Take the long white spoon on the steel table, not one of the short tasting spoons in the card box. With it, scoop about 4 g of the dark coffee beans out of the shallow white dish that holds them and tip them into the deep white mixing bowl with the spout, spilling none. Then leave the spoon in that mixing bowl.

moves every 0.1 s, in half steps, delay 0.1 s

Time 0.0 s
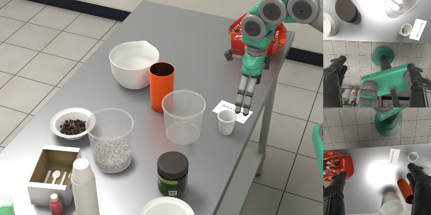C540 R590729650500600500460500408126t500425646i512574647m488574647e645659621 L565735551500600500540500591126t500575645i512426647m488426647e618663518

hold
R493500498500502500500
R481502493499504502500
R460508484500510506500
R439512475498516509500
R417514466497522511500
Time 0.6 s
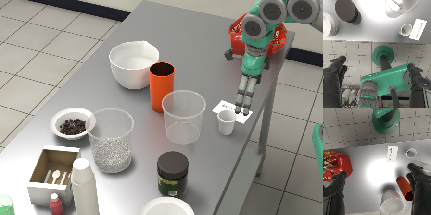C540 R582731647497600500454498411126t500425646i512574647m488574647e640660620 L565735551500600500540500591126t500575645i512426647m488426647e618663518

R396516459496526516500
R382518455496528518500
R379520451497530519500
R375520450497532521500
R378522452495532520500
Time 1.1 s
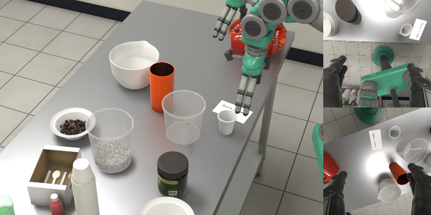C540 R550736635482598500432487428126t500425646i512574647m488574647e623663614 L565735551500600500541500591126t500575645i512426647m488426647e618663518

R376520452495532522500
R378522454495532522500
R377524458495530522500
R378526460494530522500
R379526464494528522500
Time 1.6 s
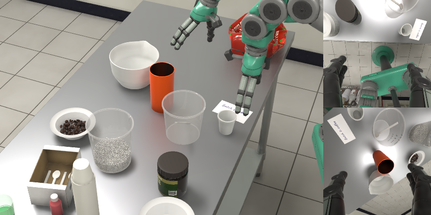C540 R521741625469595502419474447126t500425646i512574647m488574647e604670608 L565735551500600500541500591126t500575645i512426647m488426647e618663518

R384530467493526520500
R387532470494524522500
R387534472492522523500
R388538474491520521500
R390538475491520521500
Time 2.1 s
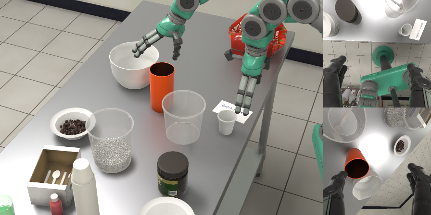C540 R489750617454589504415457468126t500425646i512574647m488574647e585680604 L565735551500600500541500591126t500575645i512426647m488426647e618663518

R393542479491520521500
R393542481492518523500
R396542482492516523500
R394540483492518523500
R396542484493518520500
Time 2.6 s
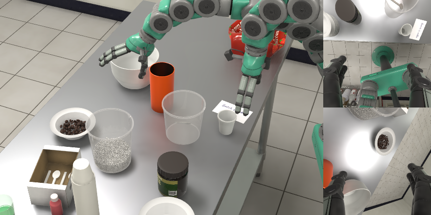C540 R462761612442581506419443486126t500425646i512574647m488574647e567695603 L565735551500600500541500591126t500575645i512426647m488426647e618663518

R394546483491516521500
R395542480491516521500e435586505
R397546480491516521500e434594507
R400546481491516521500e433594505
R400544481492516523500e433584491
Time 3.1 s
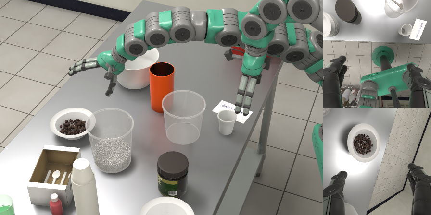C540 R435771607431572510428431502126t500425646i512574647m488574647e548718604 L565735551500600500540500591126t500575645i512426647m488426647e618663518

R410538482491514521500e440572479
R426536485494512518500e449568478
R446526492495510514500e463560485
R463518493498506509500
R479510497500504506500
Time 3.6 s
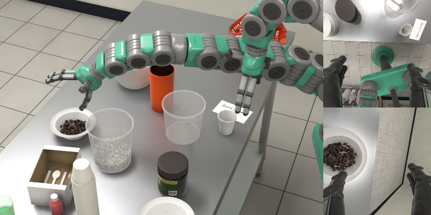C540 R420778604426566513435425511126t500425646i512574647m488574647e535735601 L565735551500600500541500591126t500575645i512426647m488426647e618663518

L500500500
hold
hold
R500500500
hold
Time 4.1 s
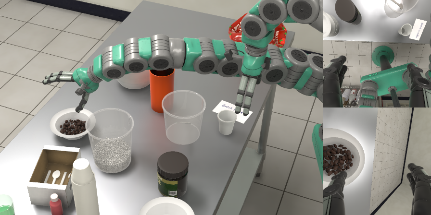C540 R419778604425564514437423511126t500425646i512574647m488574647e535737601 L565735551500600500540500591126t500575645i512426647m488426647e618663518

R500504500
R502514499499500498500
R502528499499500496500
R502542499498500494500
R502552501498500492500
R508548506498500492500
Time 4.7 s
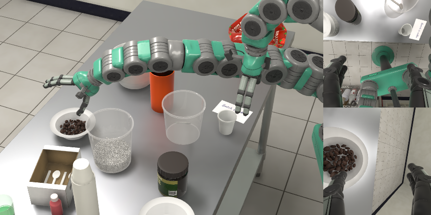C540 R420785604427567513434425512126t500425646i512574647m488574647e534740601 L565735551500600500541500591126t500575645i512426647m488426647e618663518

R513540511498500494500
R521522515499500496500
R524506519
R531500525501500496500
R535502530500500492500
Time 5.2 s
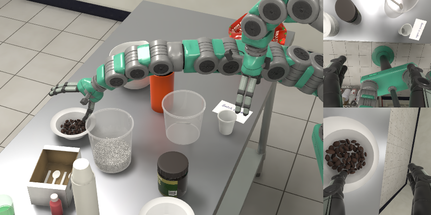C540 R424792608429569513432428513126t500425646i512574647m488574647e537734603 L565735551500600500541500591126t500575645i512426647m488426647e618663518

R538504535499500488500
R540502541496500485500
R542506543495500483500
R543508544497500482500
R542506541498500484500
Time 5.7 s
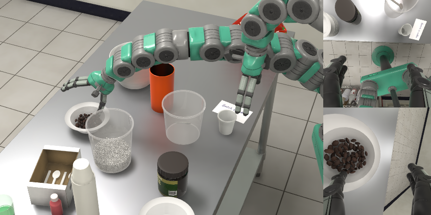C540 R435793617437577511424436514126t500425646i512574647m488574647e541727609 L565735551500600500541500591126t500575645i512426647m488426647e618663518

R542506541498500484500
R542506541497500482500
R542506543497500482500
R542506543498500484500
R544508540498500484500
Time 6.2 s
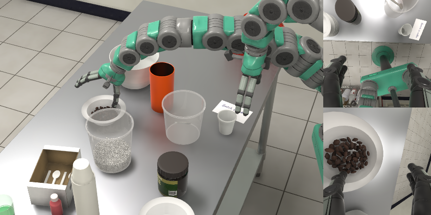C540 R446795628448585509416447515126t500425646i512574647m488574647e544722616 L565735551500600500540500591126t500575645i512426647m488426647e618663518

R544510542497500482500
R544510542495500483500
R544510542495500483500
R541508537498500484500
R533506531
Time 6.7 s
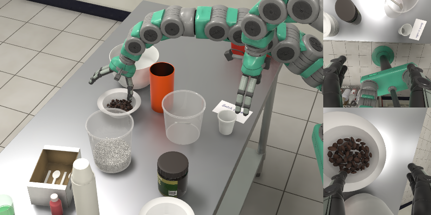C540 R459797639461592507410461516126t500425646i512574647m488574647e547719624 L565735551500600500541500591126t500575645i512426647m488426647e618663518

R529502523
R523500517
R516496512
R508496508
hold
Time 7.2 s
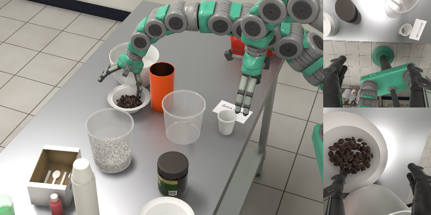C540 R464798643463592507409462516126t500425646i512574647m488574647e550716626 L565735551500600500540500591126t500575645i512426647m488426647e618663518

hold
hold
hold
hold
R490492492
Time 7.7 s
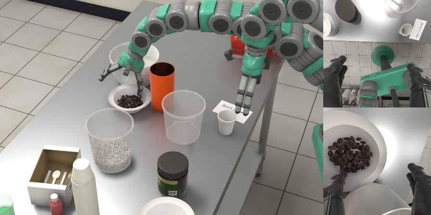C540 R464798644463593507409462516126t500425646i512574647m488574647e550716626 L565735551500600500540500591126t500575645i512426647m488426647e618663518

R482480486
R484456486
R494436487498500499500t500503500i500497500m500497500
R508430469493502498500t500508500i500492500m500492500
R523434446487502497500t500512500i500488500m500488500
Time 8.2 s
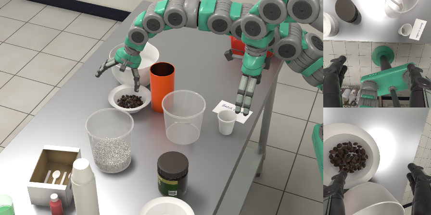C540 R462786639464593505409463517125t500428646i512570647m488570647e549713624 L565735551500600500541500591126t500575645i512426647m488426647e618663518

R535442431482502496500t500511500i500489500m500489500
R542448423480502495500t500508500i500489500m500489500
R542452418480504493500t500506500i500489500m500489500
R544452418478504494500t500505500i500489500m500489500
R549456419475504492500t500506500i500489500m500489500
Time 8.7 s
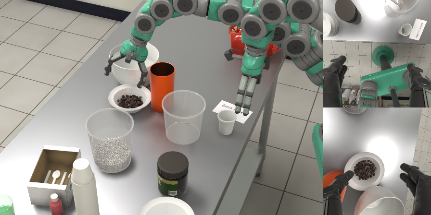C540 R472772619466594491408469526094t500442646i512553647m488553647e559700618 L565735551500600500540500591126t500575645i512426647m488426647e618663518

R556464421473502491500t500507500i500489500m500489500
R567472426470504489500t500508500i500489500m500489500
R579482431466504488500t500508500i500489500m500489500
R587496440463504487500t500509500i500488500m500488500
R590500443461504487500t500509500i500488500m500488500
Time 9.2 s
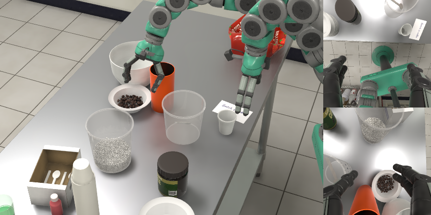C540 R490766600472590467408484535067t500453646i512537647m488537647e572690618 L565735551500600500540500591126t500575645i512426647m488426647e618663518

R592506449461506487500t500509500i500488500m500488500
R593510453463504487500t500509499i500487499m500487499
R584518465474502488500t500511499i500489499m500489499
R569524478483500492500t500512500i500494500m500494500
R551524491t500512500i500496500m500496500e529498507
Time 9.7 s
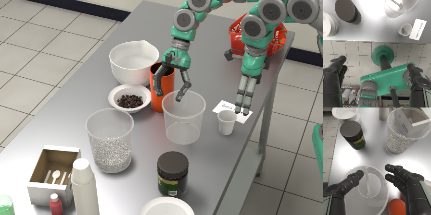C540 R512769590476581447409500541036t500467645i512521646m488521646e586687626 L565735551500600500540500591126t500575645i512426647m488426647e618663518

R534520495t500512500e516498500
R515510500t500503499i500496499m500496499
R504502501t500508497i500492498m500492498
Rt500503500i500500501m500500501
R500500500t500507499i500497499m500497499
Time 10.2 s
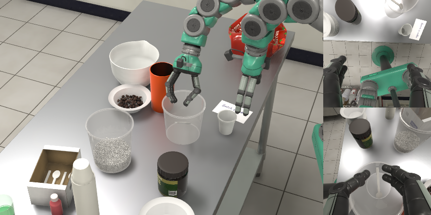C540 R516771589478581445409502540020t500478644i512516646m488516646e589687626 L565735551500600500540500591126t500575645i512426647m488426647e618663518

Rt500498502i500504501m500504501
Rt500499501
hold
hold
hold
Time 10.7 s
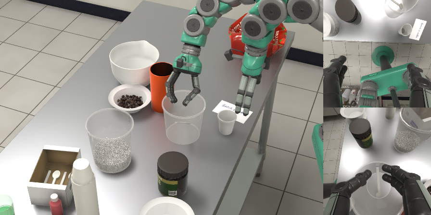C540 R516771589478581445408502540022t500479645i512519646m488519646e589687626 L565735551500600500541500591126t500575645i512426647m488426647e618663518

R500514500
R499528498499500502500
R501546496497500503500
R501558496495500503500
R503562497495498503500
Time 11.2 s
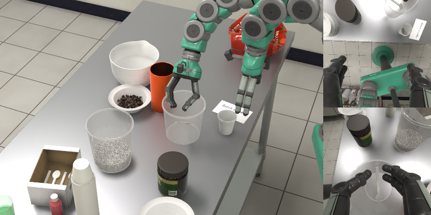C540 R516780588477579444408502540022t500479645i512519647m488519647e587692629 L565735551500600500541500591126t500575645i512426647m488426647e618663518

R499556498495500505500
R501546498497500503500
R501534498
R500518500498500501500
hold
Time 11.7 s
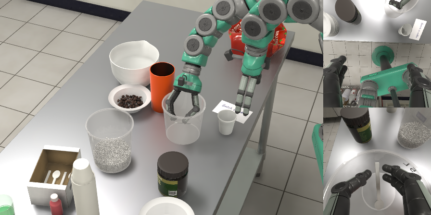C540 R516790588475577441408501540022t500479645i512519647m488519647e584699633 L565735551500600500540500591126t500575645i512426647m488426647e618663518

hold
hold
R500506500
R500514500499498498500
R500516500
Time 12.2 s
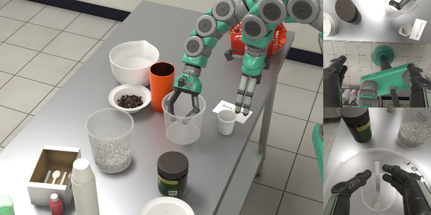C540 R516792588476577440408502539022t500479645i512519647m488519647e584700634 L565735551500600500541500591126t500575645i512426647m488426647e618663518

R501514502499498498500
hold
R500502500
Rt500503500i500497500m500497500
Rt500505500i500495500m500495500
Rt500505500
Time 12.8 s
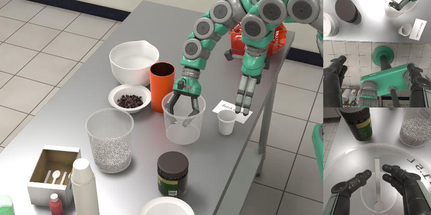C540 R516793588477577440408502538020t500481645i512518647m488518647e582701634 L565735551500600500541500591126t500575645i512426647m488426647e618663518

Rt500505500i500495500m500495500
Rt500505500i500495500m500495500
Rt500505500i500495500m500495500
Rt500505500i500495500m500495500
Rt500503499i500497499m500497499
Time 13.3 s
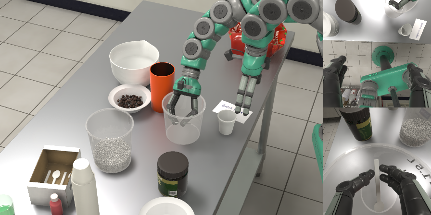C540 R516793588477577440408502538007t500487646i512512647m488512647e582701634 L565735551500600500541500591126t500575645i512426647m488426647e618663518

Rt500511495i500491496m500491496
Rt500519490i500486493m500486493
Rt500521488i500484492m500484492
Rt500521489i500484493m500484493
hold
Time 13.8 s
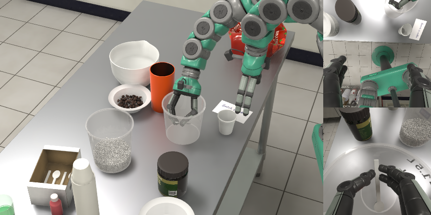C540 R516793588477577440408502538004t500489645i512510646m488510646e582701634 L565735551500600500541500591126t500575645i512426647m488426647e618663518

hold
R500488500
R500474500
R500462500
R500454500
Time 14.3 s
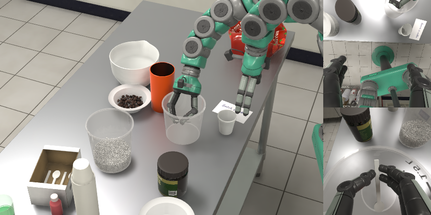C540 R516789588477577440408502538004t500489645i512510646m488510646e584698633 L565735551500600500541500591126t500575645i512426647m488426647e618663518

R500442500
R500432500
R500424500
R498416501
R498404499
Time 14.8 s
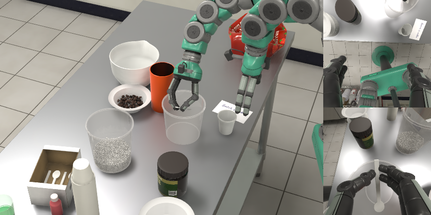C540 R516771588477577440408502538004t500489645i512510646m488510646e589689630 L565735551500600500541500591126t500575645i512426647m488426647e618663518

R490400501501500502500
R463420502500500506500
R433448503501500510500
R410478503501500512500
R400500504503502512500
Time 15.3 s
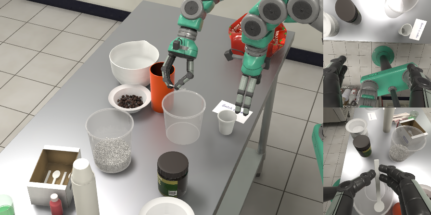C540 R505753589473576441408496538004t500489645i512510646m488510647e585685627 L565735551500600500541500591126t500575645i512426647m488426647e618663518

R394512507502504514500
R399516510502502514500
R410526520499500513500
R421538529496498509500
R438552539493496506500
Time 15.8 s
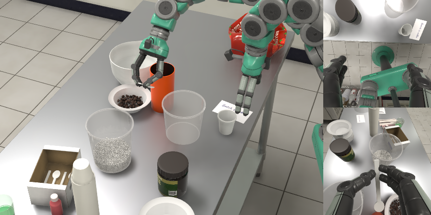C540 R483757592467574442408489538004t500489645i512510646m488510647e566697628 L565735551500600500541500591126t500575645i512426647m488426647e618663518

R452556544493494504500
R462558545490492503500
R465558547490490501500
R470556543492490500500
R471552541494492502500
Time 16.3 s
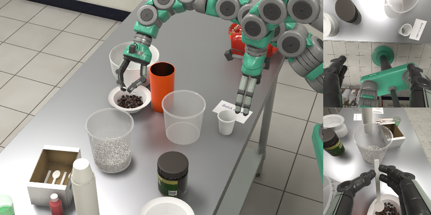C540 R471772604472569434405491531004t500489645i512510647m488510647e552717637 L565735551500600500540500591126t500575645i512426647m488426647e618663518

R481536528494494502500
R488524518t500519490i500483492m500483492
R494510510498500501500
hold
hold
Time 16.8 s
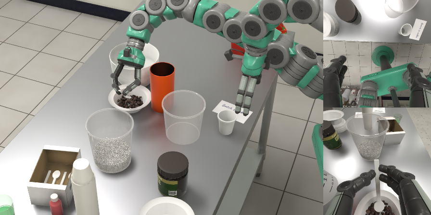C540 R468777608473567431405491528004t500489645i512510646m488510647e548726641 L565735551500600500541500591126t500575645i512426647m488426647e618663518

hold
R500508506490498501500
R501516510482496501500
R502528514481496499500
R503530512485494500500e490538532
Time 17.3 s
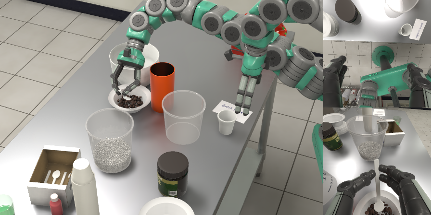C540 R468780610474560425404493527004t500489645i512510646m488510646e546733645 L565735551500600500541500591126t500575645i512426647m488426647e618663518

R503534512494496500500e493518529
R503532510503498497500e497504513
R501530502515500496500
R499528498526500495500
R499528498533500493500 L500500500
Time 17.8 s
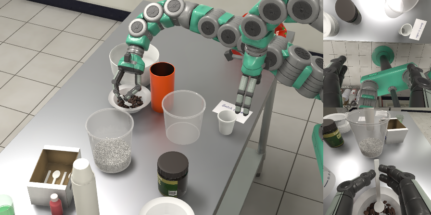C540 R469787611477564426403494525004t500489645i512510646m488510646e545734646 L565735551500600500540500591126t500575645i512426647m488426647e618663518

R498528499537500492500
R499528502537498492500
R501526504535498493500
R503524510531498492500
R503520512527498493500
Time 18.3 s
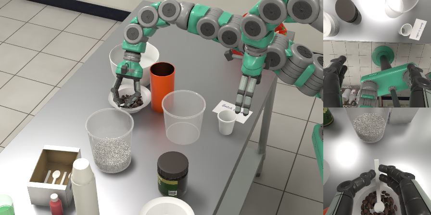C540 R469795612483584449403494522004t500489645i512510646m488510646e542729635 L565735551500600500541500591126t500575645i512426647m488426647e618663518

R502516516527500493500
R503514512533500493500
R501516504549500491500
R500516494564500491500
R499504490561500494500
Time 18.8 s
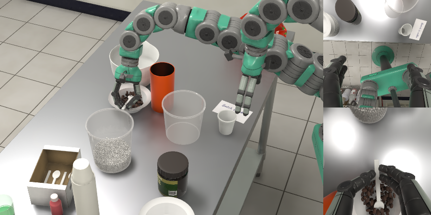C540 R469800616490598485402493519004t500489645i512510646m488510646e539727620 L565735551500600500540500591126t500575645i512426647m488426647e618663518

R500490492547500498500
R499482496531502500500
R498484494517500502500
R499490498
R499496498
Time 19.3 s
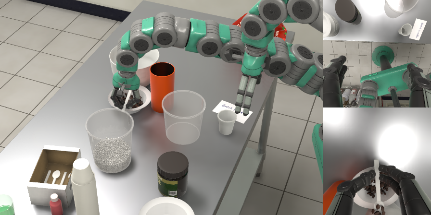C540 R469798615491599510402489517004t500489645i512510646m488510646e539725608 L565735551500600500541500591126t500575645i512426647m488426647e618663518

hold
hold
hold
hold
hold
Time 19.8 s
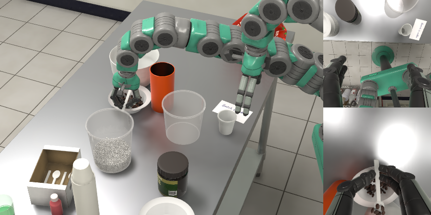C540 R469797615491599510402489517004t500489645i512510646m488510646e539725608 L565735551500600500541500591126t500575645i512426647m488426647e618663518

hold
hold
hold
hold
hold
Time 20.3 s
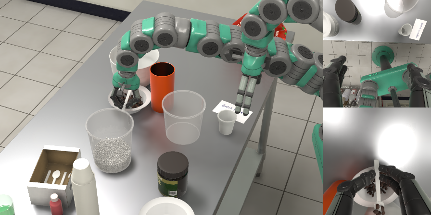C540 R469797615491599510402489517004t500489645i512510646m488510646e539725608 L565735551500600500541500591126t500575645i512426647m488426647e618663518

hold
R502488499502500499500
R504476499502498499500
R503460497502496499500
R506450498501494498500
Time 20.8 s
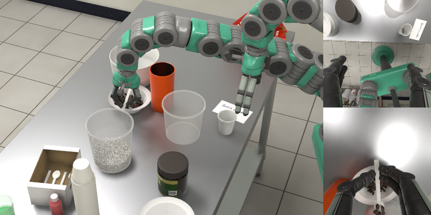C540 R470794615491599510402489516004t500489645i512510646m488510646e539724607 L565735551500600500541500591126t500575645i512426647m488426647e618663518

R508444500503492497500e499490490
R507442504503492497500e498488486
R508454523503492497500e498494499
R507470548501494498500
R505484565502494499500
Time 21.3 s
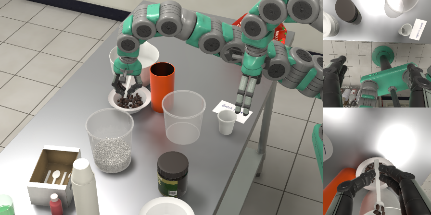C540 R471781618491599512401490509004t500489645i512510646m488510646e539721608 L565735551500600500541500591126t500575645i512426647m488426647e618663518

R506498571 L500500500
R505502573502496499500
R504502571500496500500
R502498564491496506500
R503496551483498515500
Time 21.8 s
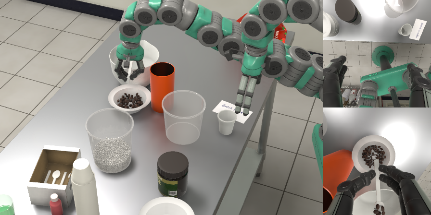C540 R473780637490599510401489505004t500489645i512510646m488510646e541720620 L565735551500600500540500591126t500575645i512426647m488426647e618663518

R502492539477502523500
R502488524474504526500
R503490520470506529500
R505490519467506532500t500518491
R508492521466506534500
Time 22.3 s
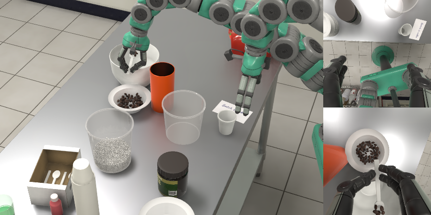C540 R473778643471595491405472512004t500489645i512510646m488510646e556708635 L565735551500600500541500591126t500575645i512426647m488426647e618663518

R509492525466504534500
R508492523470504529500
R508494521479504522500
R505500511487502514500
hold
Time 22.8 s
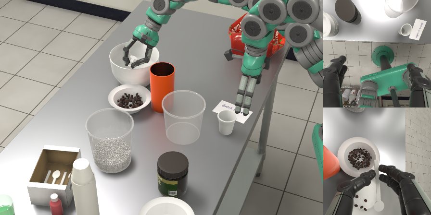C540 R474777648449581471414454525004t500489645i512510646m488510646e569707649 L565735551500600500541500591126t500575645i512426647m488426647e618663518

hold
hold
R500496492503500497500
R499492480509498494500
R500486461519496487500
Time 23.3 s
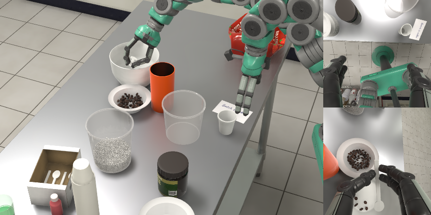C540 R474776646449581471414454524004t500489645i512510646m488510646e568706647 L565735551500600500541500591126t500575645i512426647m488426647e618663518

R499482442530494480500
R497478420527496478500
R494480406515498479500
R490482399501502481500
R485486396489504482500
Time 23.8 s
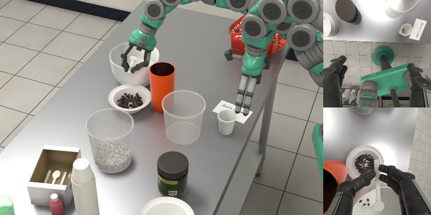C540 R474771629463592484407465515004t500489645i512510646m488510646e560701626 L565735551500600500540500591126t500575645i512426647m488426647e618663518

R480496410473504484500
R476506434460504488500
R479516460450504491500e458568553
R479524477446502492500
R478526494447502494500
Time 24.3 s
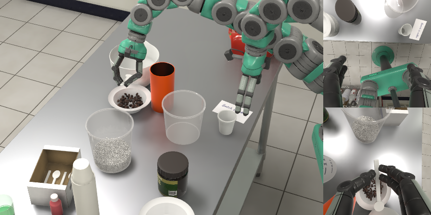C540 R468772610473585455405484527004t500489645i512510646m488510646e549714630 L565735551500600500541500591126t500575645i512426647m488426647e618663518

R480532495451500494500
R484526502460502496500e477580560
R490520503470502498500e488550547 L500500500
R493510504484502500500e494528531
hold
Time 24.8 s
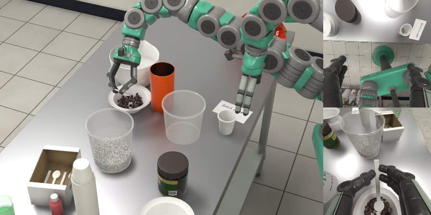C540 R465777609476569432405496530004t500489645i512510646m488510646e543732642 L565735551500600500540500591126t500575645i512426647m488426647e618663518

R499500502
R501500502498500501500
hold
hold
hold
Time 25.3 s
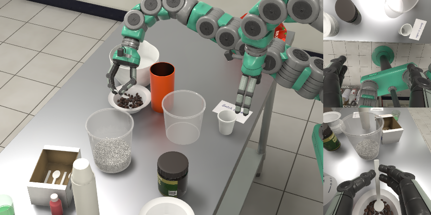C540 R465778609476568431405497530004t500489645i512510646m488510646e543732643 L565735551500600500541500591126t500575645i512426647m488426647e618663518

hold
R495506503493504504500
R490514509486508508500i500482491m500482491
R490524511484510510500
R493532512487508507500
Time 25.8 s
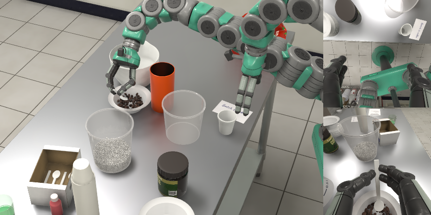C540 R463780611468560427407494536004t500489645i512510646m488510646e545733645 L565735551500600500541500591126t500575645i512426647m488426647e618663518

R497534511495506503500
R500532508504502501500
R501528502515500496500
R500528500525500491500
R501530498532498489500
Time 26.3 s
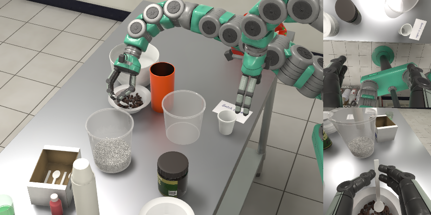C540 R463789612470569434407493536004t500489645i512510646m488510646e545733644 L565735551500600500540500591126t500575645i512426647m488426647e618663518

R504528499536498488500
R506528498536498488500
R507526502534498487500
R509524510530494488500
R509520512526492489500
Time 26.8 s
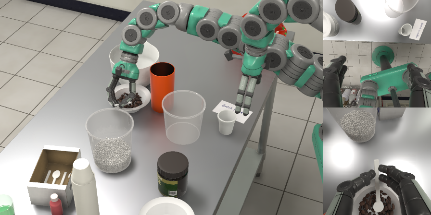C540 R465796614480587456405494530004t500489645i512510646m488510646e541729634 L565735551500600500541500591126t500575645i512426647m488426647e618663518

R512520513527492491500
R515518509531492492500
R513516503547492490500
R509514494563494489500
R507504488562496492500
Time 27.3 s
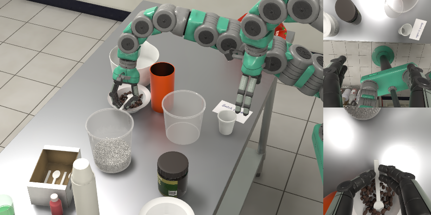C540 R468800615490599492403492522004t500489645i512510646m488510646e538727620 L565735551500600500540500591126t500575645i512426647m488426647e618663518

R508490490549496497500
R507484494531496500500
R505484495518496499500
R501490498
hold
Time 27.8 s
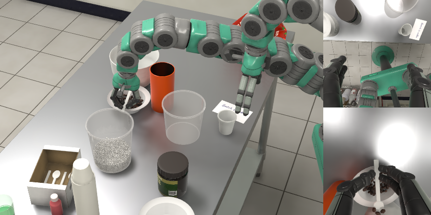C540 R469798615491599512402489517004t500489645i512510646m488510646e539725606 L565735551500600500541500591126t500575645i512426647m488426647e618663518

R500498500
hold
hold
hold
hold
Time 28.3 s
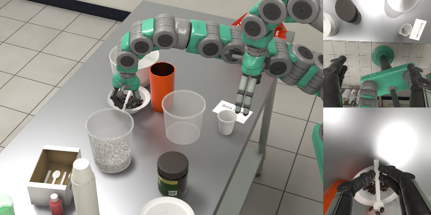C540 R469797615491599512402489517004t500489645i512510646m488510646e539725606 L565735551500600500541500591126t500575645i512426647m488426647e618663518

hold
hold
hold
hold
hold
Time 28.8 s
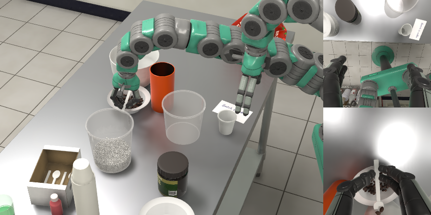C540 R469797615491599512402489517004t500489645i512510646m488510646e539725606 L565735551500600500541500591126t500575645i512426647m488426647e618663518

R502490499
R504476499501498502500
R505460497502494501500
R508448498502492501500
R508442500502492501500
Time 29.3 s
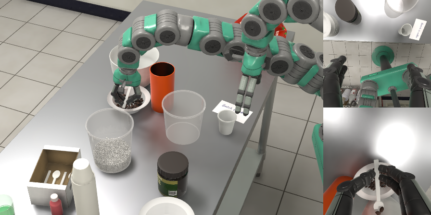C540 R470790614489599512402487514004t500489645i512510646m488510646e541721606 L565735551500600500540500591126t500575645i512426647m488426647e618663518

R508442506502492501500
R509456525502492501500
R508472547502492499500
R507484564502494499500
R504494571500494500500
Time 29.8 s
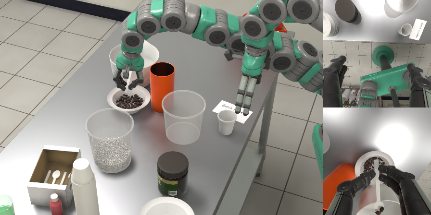C540 R472780623487598513401486507004t500489645i512510646m488510646e544715610 L565735551500600500541500591126t500575645i512426647m488426647e618663518

R503498574
R504500571498496501500
R502498564492498508500
R502496553484500517500
R502492537476502525500
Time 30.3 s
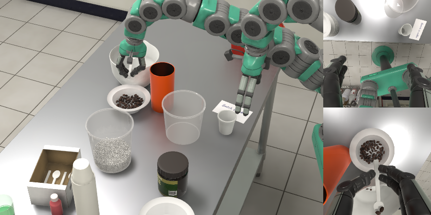C540 R473779639481598507402481505004t500489645i512510646m488510646e548712624 L565735551500600500540500591126t500575645i512426647m488426647e618663518

R503490526470504529500t500519491i500483492m500484492
R504490522467504532500
R506488521466506534500
R509492525466506534500
R509492525467504532500
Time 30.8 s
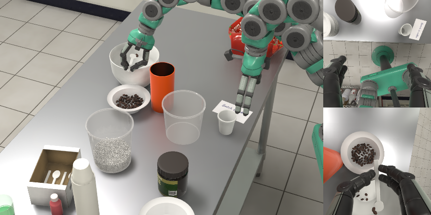C540 R473777645455587482411458518004t500488645i512510646m488510646e564703640 L565735551500600500541500591126t500575645i512426647m488426647e618663518

R508498521473504524500
R507496517482502517500
R504500507490502509500
R501500504
R501500502
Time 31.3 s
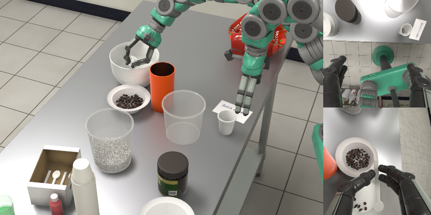C540 R474776648444577471418450527004t500488645i512510646m488509646e571705649 L565735551500600500540500591126t500575645i512426647m488426647e618663518

R500498500
R499496490505498497500
R499492473514496492500
R501486450525494485500
R500480432532494479500
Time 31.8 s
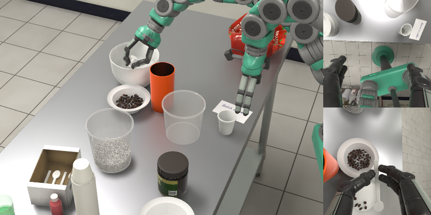C540 R474774641450584479413453518004t500488645i512510646m488509646e569702642 L565735551500600500541500591126t500575645i512426647m488426647e618663518

R496478414523496477500
R493482403509500479500
R489484395495504481500
R485484398483504484500
R486496417467502486500
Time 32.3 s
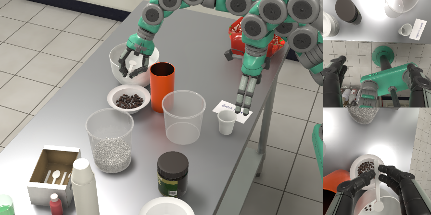C540 R472769617465591480407468519004t500488645i512510646m488509646e560700622 L565735551500600500541500591126t500575645i512426647m488426647e618663518

R490510440456500489500
R494524462448498491500
R494522477447498494500
R494528487448496493500
R495530489455496493500
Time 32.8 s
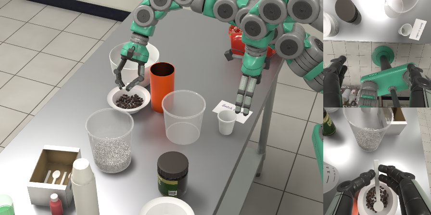C540 R471774608472579445405485527004t500488645i512510646m488509646e552714634 L565735551500600500541500591126t500575645i512426647m488426647e618663518

R497522495466498497500
R496516499477500498500
R498508499
hold
hold
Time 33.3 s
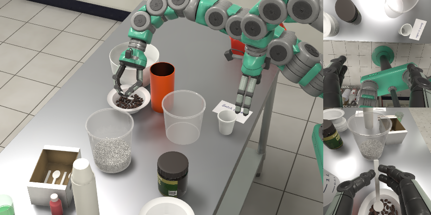C540 R470777606474568432404491528004t500488645i512510646m488509646e550723640 L565735551500600500540500591126t500575645i512426647m488426647e618663518

Rt500520490m500485493
R500500500498498501500
R503506505489494499500
R507516511481490499500e482552534
R506528515479488499500e480558542
R504532515484490500500e482552542
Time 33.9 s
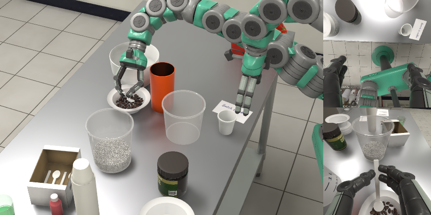C540 R471780608478561424403494523004t500488645i512510646m488509646e547731645 L565735551500600500541500591126t500575645i512426647m488426647e618663518

R503530512491494498500e488534526
R502532508501496498500
R499532502516498498500
R496530499528500497500
R495528497536500495500
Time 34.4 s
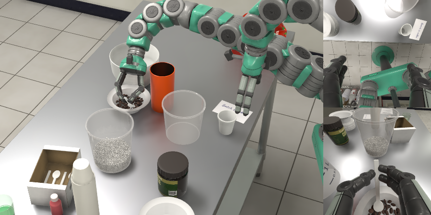C540 R471789609482569429402495519004t500488645i512510646m488509646e544733646 L565735551500600500541500591126t500575645i512426647m488426647e618663518

R496528499538500494500
R494528502538500494500
R493526506536500495500
R495524512530500494500
R496520516526502495500
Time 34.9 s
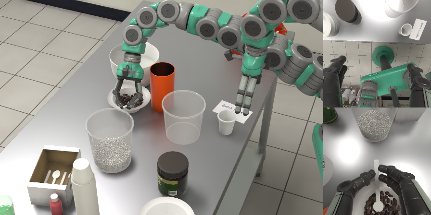C540 R470795611487586451402495517004t500488645i512510646m488509646e541729635 L565735551500600500540500591126t500575645i512426647m488426647e618663518

R496518518526504495500
R495514514532502496500
R495516505550502495500
R493514498564502493500
R494502491563502496500
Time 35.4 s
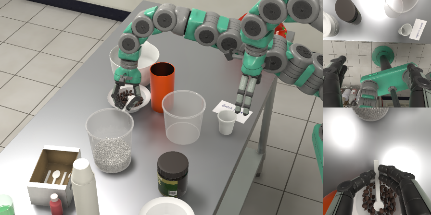C540 R469800614491599490402493517004t500488645i512510646m488509646e538727620 L565735551500600500540500591126t500575645i512426647m488426647e618663518

R494492493549504499500
R497486495531502500500
R497486495516502500500
hold
hold
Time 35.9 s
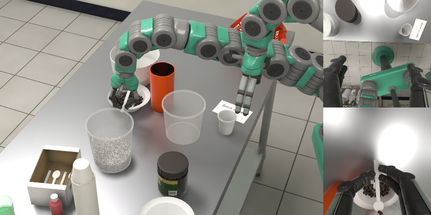C540 R468797614491599510402489517004t500488645i512510646m488509646e537728607 L565735551500600500541500591126t500575645i512426647m488426647e618663518

R501500502
hold
hold
R502488499502498501500
R504476501502496501500
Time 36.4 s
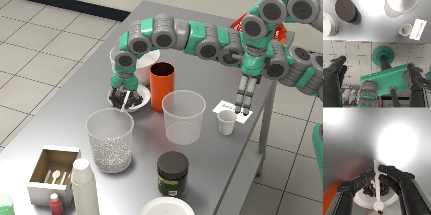C540 R468796614490599511402489516004t500488645i512510646m488509646e537727607 L565735551500600500541500591126t500575645i512426647m488426647e618663518

R507460502502494501500t500521489i500484492m500486494
R508452506502494501500
R508442508502492501500
R509440512504492501500
R508450529502492501500
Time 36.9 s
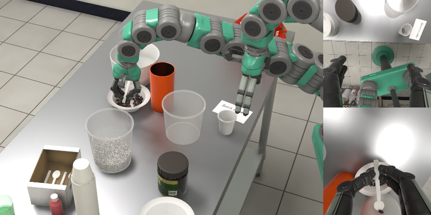C540 R470783616488598513401487510004t500488645i512510646m488510646e541721607 L565735551500600500541500591126t500575645i512426647m488426647e618663518

R509466549502494501500
R509484566502494499500
R510494570500494500500
R507502575500496500500
R507500573498496501500
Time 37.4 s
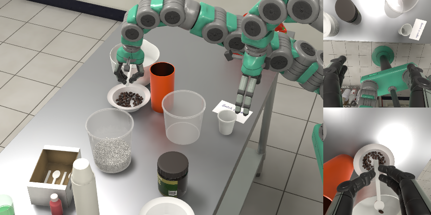C540 R473780633487598513401487505004t500488645i512510646m488510646e544716617 L565735551500600500541500591126t500575645i512426647m488426647e618663518

R504498563494496508500
R504494555484500517500
R504492538475502523500
R503488526468504529500
R503490520467506532500
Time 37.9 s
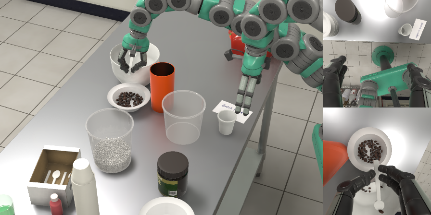C540 R473778644470595494405471510004t500489645i512509646m488510646e553708631 L565735551500600500541500591126t500575645i512426647m488426647e618663518

R506488521466506534500
R509494525466504534500
R511494526467504532500
R510498522473504524500
R507496517480504518500
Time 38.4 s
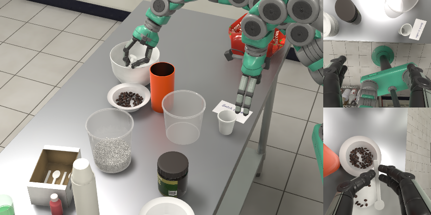C540 R474776649447580473416452524004t500489645i512509646m488510646e569705647 L565735551500600500541500591126t500575645i512426647m488426647e618663518

R504498507
R501500504497500505500
hold
R499498498
R501494487505500497500
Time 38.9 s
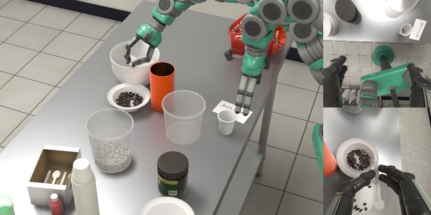C540 R474776650444577471417450526004t500489645i512509646m488510646e571705650 L565735551500600500540500591126t500575645i512426647m488426647e618663518

R499490473514498490500
R500486452524496483500
R497482435529494478500
R493480413523496477500
R488482402511500478500
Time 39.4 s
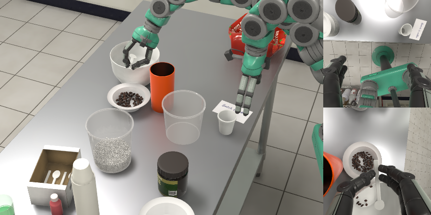C540 R474773636457589484410459514004t500489645i512509646m488510646e565699632 L565735551500600500540500591126t500575645i512426647m488426647e618663518

R483480397495502483500
R480486400481504484500
R477498421467504486500
R475514445456502489500i500485493m500485493
R475520469448500491500
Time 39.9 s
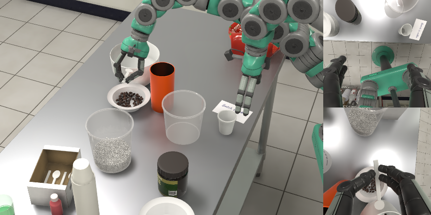C540 R469771613469588465406476524004t500489645i512510646m488510646e554706626 L565735551500600500541500591126t500575645i512426647m488426647e618663518

R477528483446498492500
R478528494448498493500
R479528497453500496500
R484524500464500497500
R490516503477500498500
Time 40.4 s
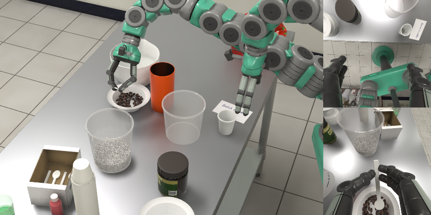C540 R464776611473572436405491529004t500489645i512510646m488510646e544729641 L565735551500600500541500591126t500575645i512426647m488426647e618663518

R494510502487500499500
R498502501
hold
hold
hold
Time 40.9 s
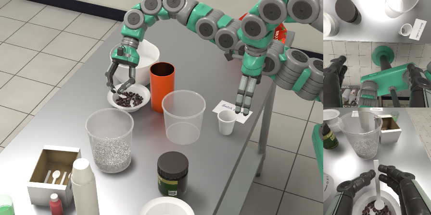C540 R464777611474568432405493530004t500489645i512510646m488510646e543733643 L565735551500600500540500591126t500575645i512426647m488426647e618663518

hold
R495506503492504500500
R492516508484508502500
R493526512484510502500
R496530509488508501500
R500534506496504499500
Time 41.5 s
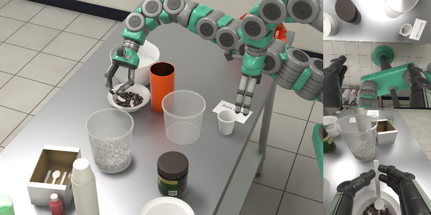C540 R462783612469561427407496536004t500489645i512510646m488510646e544736646 L565735551500600500541500591126t500575645i512426647m488426647e618663518

R498534507506500498500
R499530504519500495500
R501528498528498490500
R503526495536498488500
R501530498538498488500
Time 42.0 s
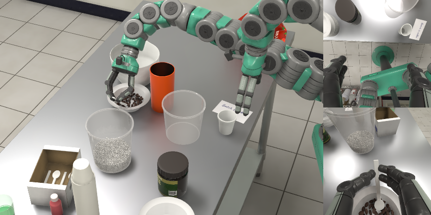C540 R462790613474574438406495534004t500489645i512510646m488510646e542735641 L565735551500600500540500591126t500575645i512426647m488426647e618663518

R502528501534498489500
R506526507530496490500
R509524512527496491500
R510518516522496490500
R512516515523494492500
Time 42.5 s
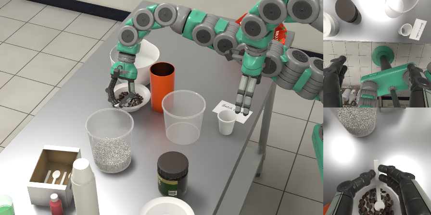C540 R464797616483589459405495530004t500489645i512510646m488510646e538733632 L565735551500600500541500591126t500575645i512426647m488426647e618663518

R512514513527492493500
R513516503547494490500
R509514495565496489500
R507502488564496491500
R506490492551496497500
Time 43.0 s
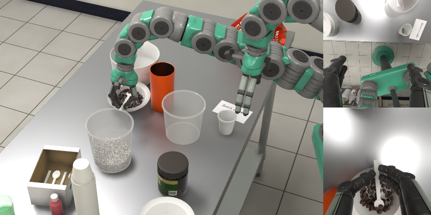C540 R467800617492600502403492522004t500489645i512510646m488510646e536730614 L565735551500600500540500591126t500575645i512426647m488426647e618663518

R506484492533496500500
R505484495516498500500
R503494497506500500500
R501500498
hold
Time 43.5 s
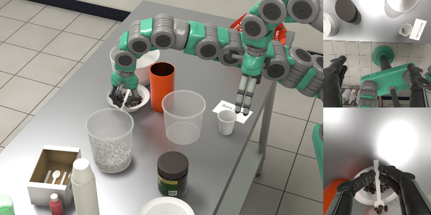C540 R468797616491599513403489519004t500489645i512510646m488510646e537726606 L565735551500600500541500591126t500575645i512426647m488426647e618663518

hold
hold
hold
hold
hold
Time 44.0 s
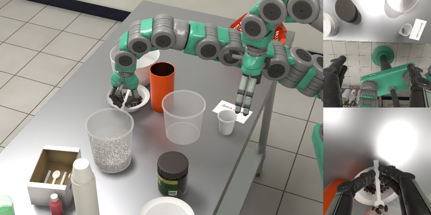C540 R468797616491599513403489519004t500489645i512510646m488510646e537727606 L565735551500600500541500591126t500575645i512426647m488426647e618663518

hold
hold
hold
hold
hold
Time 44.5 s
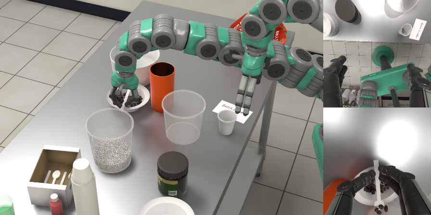C540 R468797616491599513403489519004t500489645i512510646m488510646e537727606 L565735551500600500541500591126t500575645i512426647m488426647e618663518

hold
hold
hold
R502490499502498499500
R503478497502496499500e501498504
R503466497502494499500e503494503
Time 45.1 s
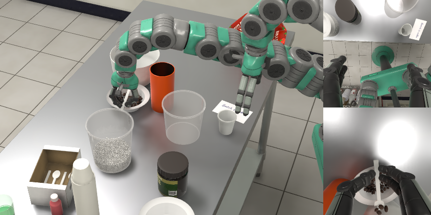C540 R468795616491599514402489518004t500489645i512510646m488510646e538726606 L565735551500600500541500591126t500575645i512426647m488426647e618663518

R506462498502494499500
R505456495502494499500
R506454498502494499500
R507456504502494499500e505482488
R509458512502494499500
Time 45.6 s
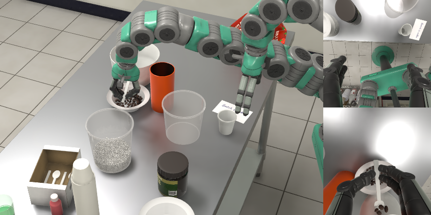C540 R470785616490598515401488513004t500489645i512510646m488510646e539722605 L565735551500600500541500591126t500575645i512426647m488426647e618663518

R508468529502494499500
R508480554502496499500t500521489i500486494m500484493
R506492562502496499500
R507496566502496499500
R507498566500496500500
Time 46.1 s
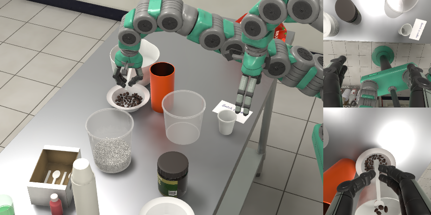C540 R472780626490598516401489508004t500489645i512510646m488510646e541719611 L565735551500600500540500591126t500575645i512426647m488426647e618663518

R507498566499496502500
R505498559492498508500
R505494548484500517500
R503490536474502526500
R505492526468504529500
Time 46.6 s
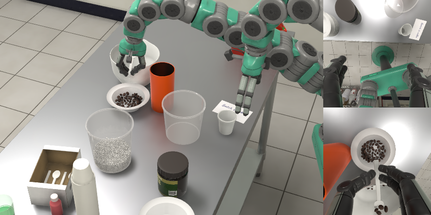C540 R473779642480598505403479508004t500489645i512510646m488510646e549711625 L565735551500600500541500591126t500575645i512426647m488426647e618663518

R506490521465506532500
R506490521466506534500
R508492521466506534500
R508492521467504532500
R508496521473504524500
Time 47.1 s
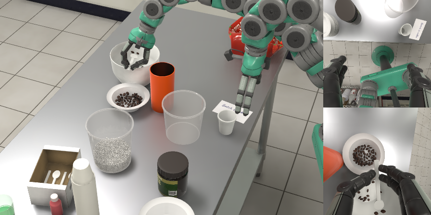C540 R474776647453586479412457522004t500489645i512510646m488510646e566704642 L565735551500600500541500591126t500575645i512426647m488426647e618663518

R508498514482502517500
R504496507490502509500
hold
R500502500498500501500
hold
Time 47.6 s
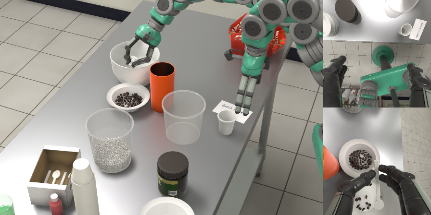C540 R474776648446580473416453527004t500489645i512510646m488510646e570705648 L565735551500600500540500591126t500575645i512426647m488426647e618663518

hold
hold
hold
hold
R501502512497496497500
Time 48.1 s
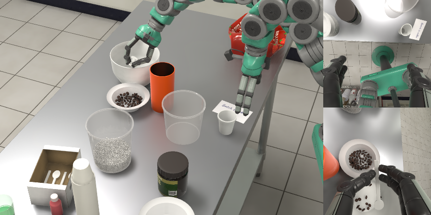C540 R474776648446580472416453527004t500489645i512510646m488510646e571706648 L565735551500600500540500591126t500575645i512426647m488426647e618663518

R505502526494492491500
R506502540490488486500
R505502542488484485500e454552543
R505510542488484485500e449562549
R503516536490486486500e452566546
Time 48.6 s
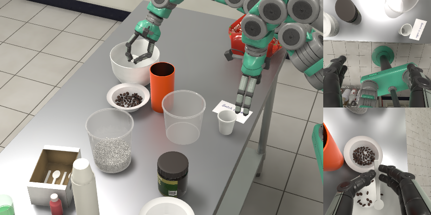C540 R476777657459582461409464522004t500489645i512510646m488510646e562716657 L565735551500600500541500591126t500575645i512426647m488426647e618663518

R501518529494488485500e453574541
R501528518498488486500e456574537
R499542511502488485500e460570529
R499546502505490486500e469558523
R497546505505494488500e475556521
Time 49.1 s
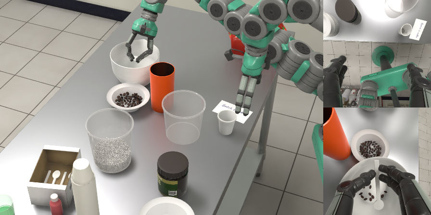C540 R477784662472586457404476513004t500489645i512510646m488510646e552732665 L565735551500600500541500591126t500575645i512426647m488426647e618663518

R498540501504494491500e481546515
R500534500505496495500e490528509
R500526500e497508505
R499526498501500498500e501500504
R500522500
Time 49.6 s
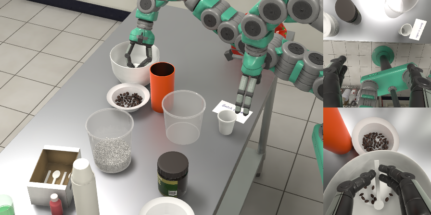C540 R477793662479589459402481509004t500489645i512510646m488510646e549739668 L565735551500600500541500591126t500575645i512426647m488426647e618663518

R500520500502498499500
R500510500
Ri500484493
hold
R500500500
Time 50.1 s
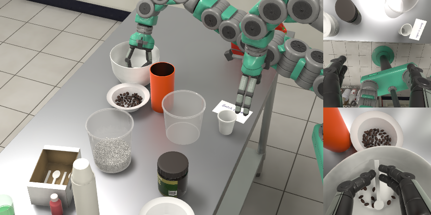C540 R477796662480589460402481508004t500489645i512510646m488510646e549738667 L565735551500600500541500591126t500575645i512426647m488426647e618663518

Rt500518491i500486494m500485494
Rt500508496i500493497m500493497
Rt500499500i500501500m500501500
Rt500499500
Rt500499500i500502500m500502500
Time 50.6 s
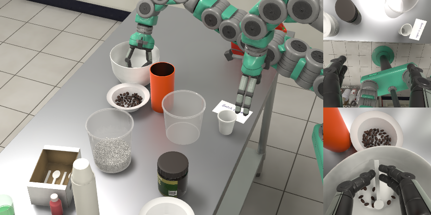C540 R477796662480589460402481508007t500487645i512511647m488511647e549738667 L565735551500600500541500591126t500575645i512426647m488426647e618663518

Rt500498500i500502500m500502500
Rt500497500i500504500m500504500
Rt500491500i500508500m500508500
Rt500493500
hold
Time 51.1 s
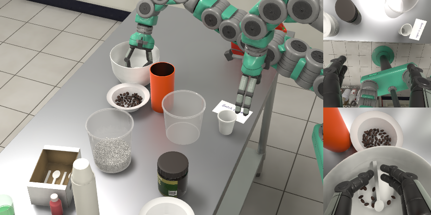C540 R477796662480589460402481508021t500480645i512518647m488518647e549738667 L565735551500600500540500591126t500575645i512426647m488426647e618663518

Rt500498500
hold
hold
R501492502
R502480506
R504466507e496514499
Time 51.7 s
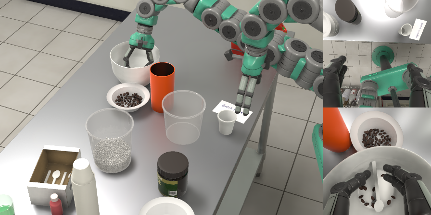C540 R477794662480589460402481508025t500478645i512521647m488521647e549739668 L565735551500600500540500591126t500575645i512426647m488426647e618663518

R506470507e496508493
R504486501500500500500
hold
hold
R500502500
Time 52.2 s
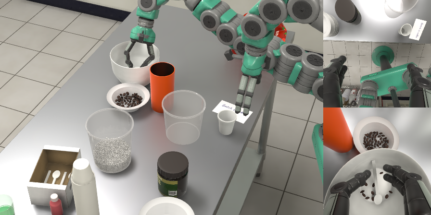C540 R478790663479589460402481508025t500478645i512521647m488521647e549740667 L565735551500600500541500591126t500575645i512426647m488426647e618663518

hold
hold
hold
hold
hold
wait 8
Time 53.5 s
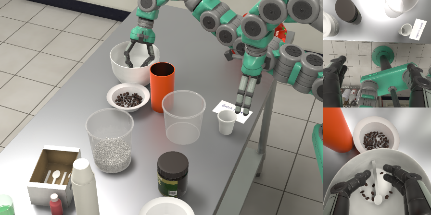C540 R478790663479589460402481508025t500478645i512521647m488521647e548741667 L565735551500600500540500591126t500575645i512426647m488426647e618663518

hold
hold
hold
hold
hold
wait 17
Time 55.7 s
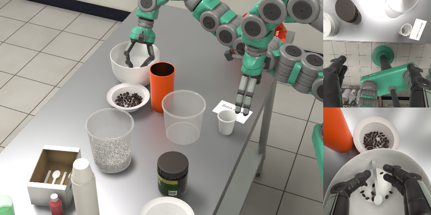C540 R478790663479589460402481508025t500478645i512521647m488521647e548741667 L565735551500600500540500591126t500575645i512426647m488426647e618663518

hold
hold
hold
hold
hold
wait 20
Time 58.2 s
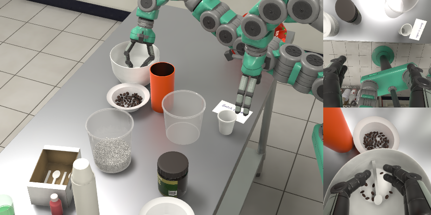C540 R478790663479589460402481508025t500478645i512521647m488521647e548741667 L565735551500600500540500591126t500575645i512426647m488426647e618663518

R497494503503502503500e509454479
R497490503506502509500e520422466
R498486501509500512500e526420464
R499488504511500511500e525436471
R497474503516500514500e531430467
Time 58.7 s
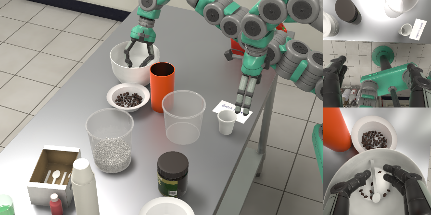C540 R477788663473590464404474507025t500478645i512521647m488521647e552727661 L565735551500600500541500591126t500575645i512426647m488426647e618663518

R496458507522502519500
R496440507528504519500
R493432506532506518500
R482434486529510517500
R470448465525514518500t500499500i500502500m500501500
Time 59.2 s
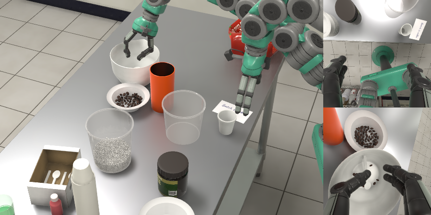C540 R474774664458590486409458503026t500478645i512521647m488521647e562707650 L565735551500600500540500591126t500575645i512426647m488426647e618663518

R462472444516516514500t500493500i500507500m500507500
R458486435510516514500t500499500i500501500m500501500
R457504433505514511500t500494500i500505500m500506500
R459512439505510509500t500491500i500509500m500509500
R460522444503508503500t500485500i500515500m500515500
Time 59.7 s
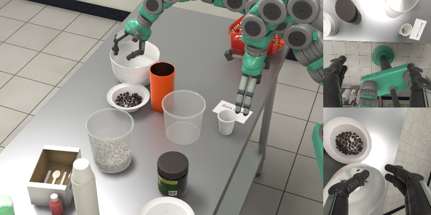C540 R464771650448585500415448510038t500472646i512527647m488527647e561703633 L565735551500600500541500591126t500575645i512426647m488426647e618663518

R461528448504506501500t500483500i500518500m500518500
R464530450504504501500t500482500i500519500m500519500
R464528452504504501500t500481500i500519500m500519500
R465528453502504501500t500484499i500519499m500519499
R467528455502504501500t500482500i500518499m500519499
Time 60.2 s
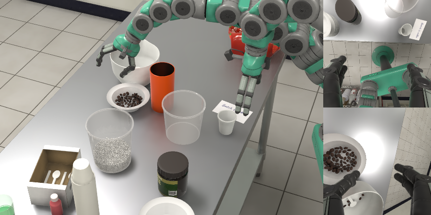C540 R454778637448585506416447512091t500445646i512554647m488554647e552710622 L565735551500600500541500591126t500575645i512426647m488426647e618663518

R476526465t500480500i500515500m500517500
R483520476502502499500i500515500m500510501
R490508486t500493501m500509500
Rt500496499
R500498500501500502500m500503499
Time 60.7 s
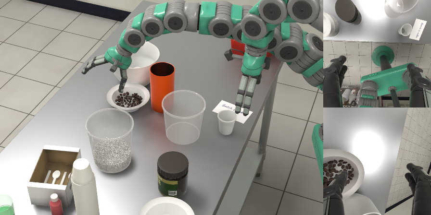C540 R450783631448585508416448513126t500426646i512574647m488573647e548715618 L565735551500600500541500591126t500575645i512426647m488426647e618663518

Rt500499500
R500500500
R499510502499500498500
R499524502
R498540501499500496500
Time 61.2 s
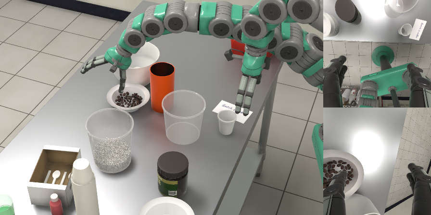C540 R450785632448585508416448513126t500425646i512574647m488574646e548716618 L565735551500600500541500591126t500575645i512426647m488426647e618663518

R498550499498500494500t500500499
R493552498500500494500
R488544493
R484526486500500500500
R478508481499500504500
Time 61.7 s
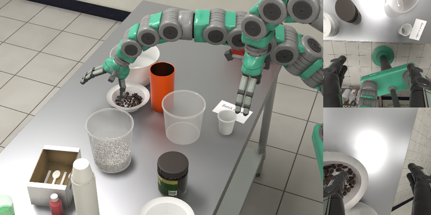C540 R448795630452587507414451513126t500425645i512574647m488574646e543723618 L565735551500600500541500591126t500575645i512426647m488426647e618663518

R472496474500498508500
R468496467501498510500
R465496462501496512500
R460494457502494516500
R457492456501494518500
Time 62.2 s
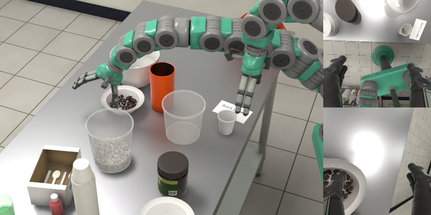C540 R440794623445583507417445511126t500425645i512574647m488574646e541727614 L565735551500600500541500591126t500575645i512426647m488426647e618663518

R459492453501494518500
R460496457501494518500
R458494457501492520500
R460494457501492520500
R459492455501494520500
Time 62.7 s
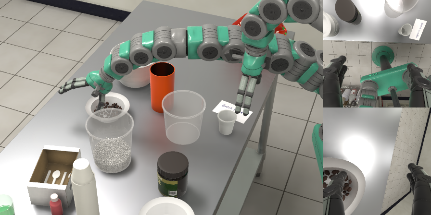C540 R428792610431573504428431505126t500425645i512574647m488574646e538732608 L565735551500600500541500591126t500575645i512426647m488426647e618663518

R459492455501494518500
R461494454501494518500
R461492454501492520500
R461496454501492520500
R462498458501494518500
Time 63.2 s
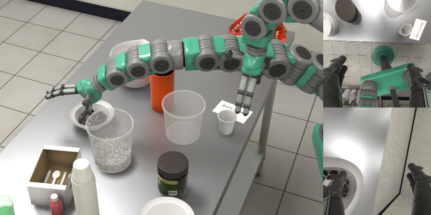C540 R417790599421561500439421500126t500425645i512574647m488574646e535739603 L565735551500600500541500591126t500575645i512426647m488426647e618663518

R463498460501494518500
R467498468500496515500
R472500474
R478500481
R482502486
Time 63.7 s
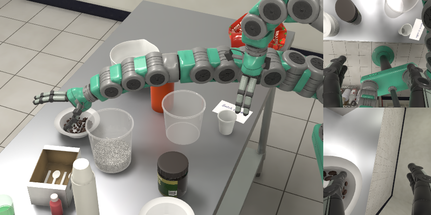C540 R409790591416554498446416498126t500425645i512574647m488574646e531748599 L565735551500600500541500591126t500575645i512426647m488426647e618663518

R487496489
hold
hold
hold
hold
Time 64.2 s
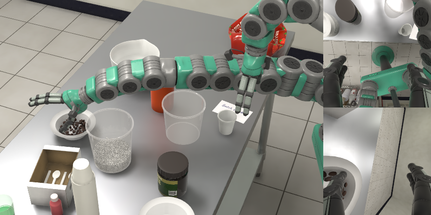C540 R407789589415553498447415498126t500425645i512574647m488574646e529751599 L565735551500600500541500591126t500575645i512426647m488426647e618663518

hold
R510494508
R518484514
R521460517
R520436513
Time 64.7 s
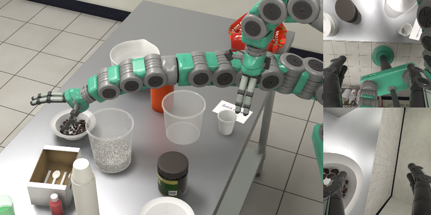C540 R410786592415553498447415498126t500425645i512574647m488574646e532744600 L565735551500600500541500591126t500575645i512426647m488426647e618663518

R532432518499500496500
R545428523500502494500
R561426525500504492500
R573434526499506490500
R578434527499506488500
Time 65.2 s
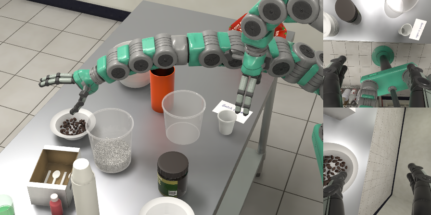C540 R421770597417555499445417500126t500425645i512574647m488574646e544722601 L565735551500600500540500591126t500575645i512426647m488426647e618663518

R581438524500504485500
R587442522502504483500
R593444523501502481500
R600448519502502477500
R605456515501500473500
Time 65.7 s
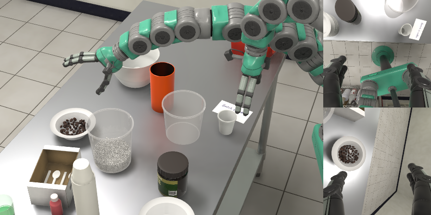C540 R447754604425566502434425501126t500425645i512574647m488574646e562700600 L565735551500600500541500591126t500575645i512426647m488426647e618663518

R609462512502498470500
R615470513502496468500
R617470510502496468500
R617470510501496467500
R614472509503496466500
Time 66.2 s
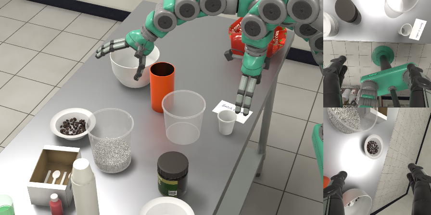C540 R473747606440580502420440499126t500425645i512574647m488574646e579683601 L565735551500600500541500591126t500575645i512426647m488426647e618663518

R610476510503496466500
R595478508502498470500
R576482507502498477500
R553490505501498481500
R534494503
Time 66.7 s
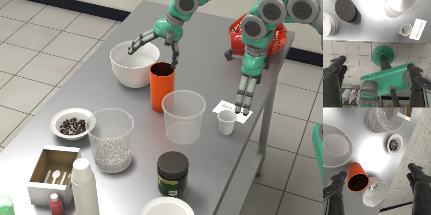C540 R498742608459591502409459495126t500425645i512574647m488574646e590675601 L565735551500600500541500591126t500575645i512426647m488426647e618663518

R515498502500500492500
hold
hold
hold
hold
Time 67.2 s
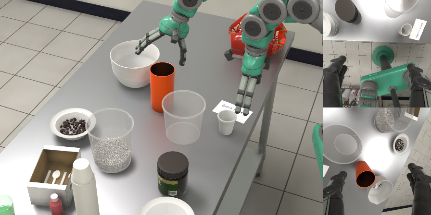C540 R501741609463593502407463495126t500425645i512574647m488574646e590675601 L565735551500600500541500591126t500575645i512426647m488426647e618663518

hold
R502500499
hold
hold
hold
hold
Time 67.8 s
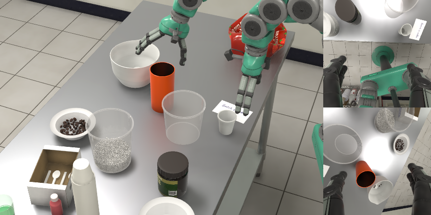C540 R501741608463593502407463495126t500425645i512574647m488574646e590675601 L565735551500600500541500591126t500575645i512426647m488426647e618663518

hold
hold
hold
hold
hold
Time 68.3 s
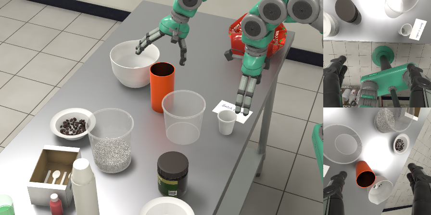C540 R501741609463593502407463495126t500425645i512574647m488574646e590675601 L565735551500600500541500591126t500575645i512426647m488426647e618663518

done
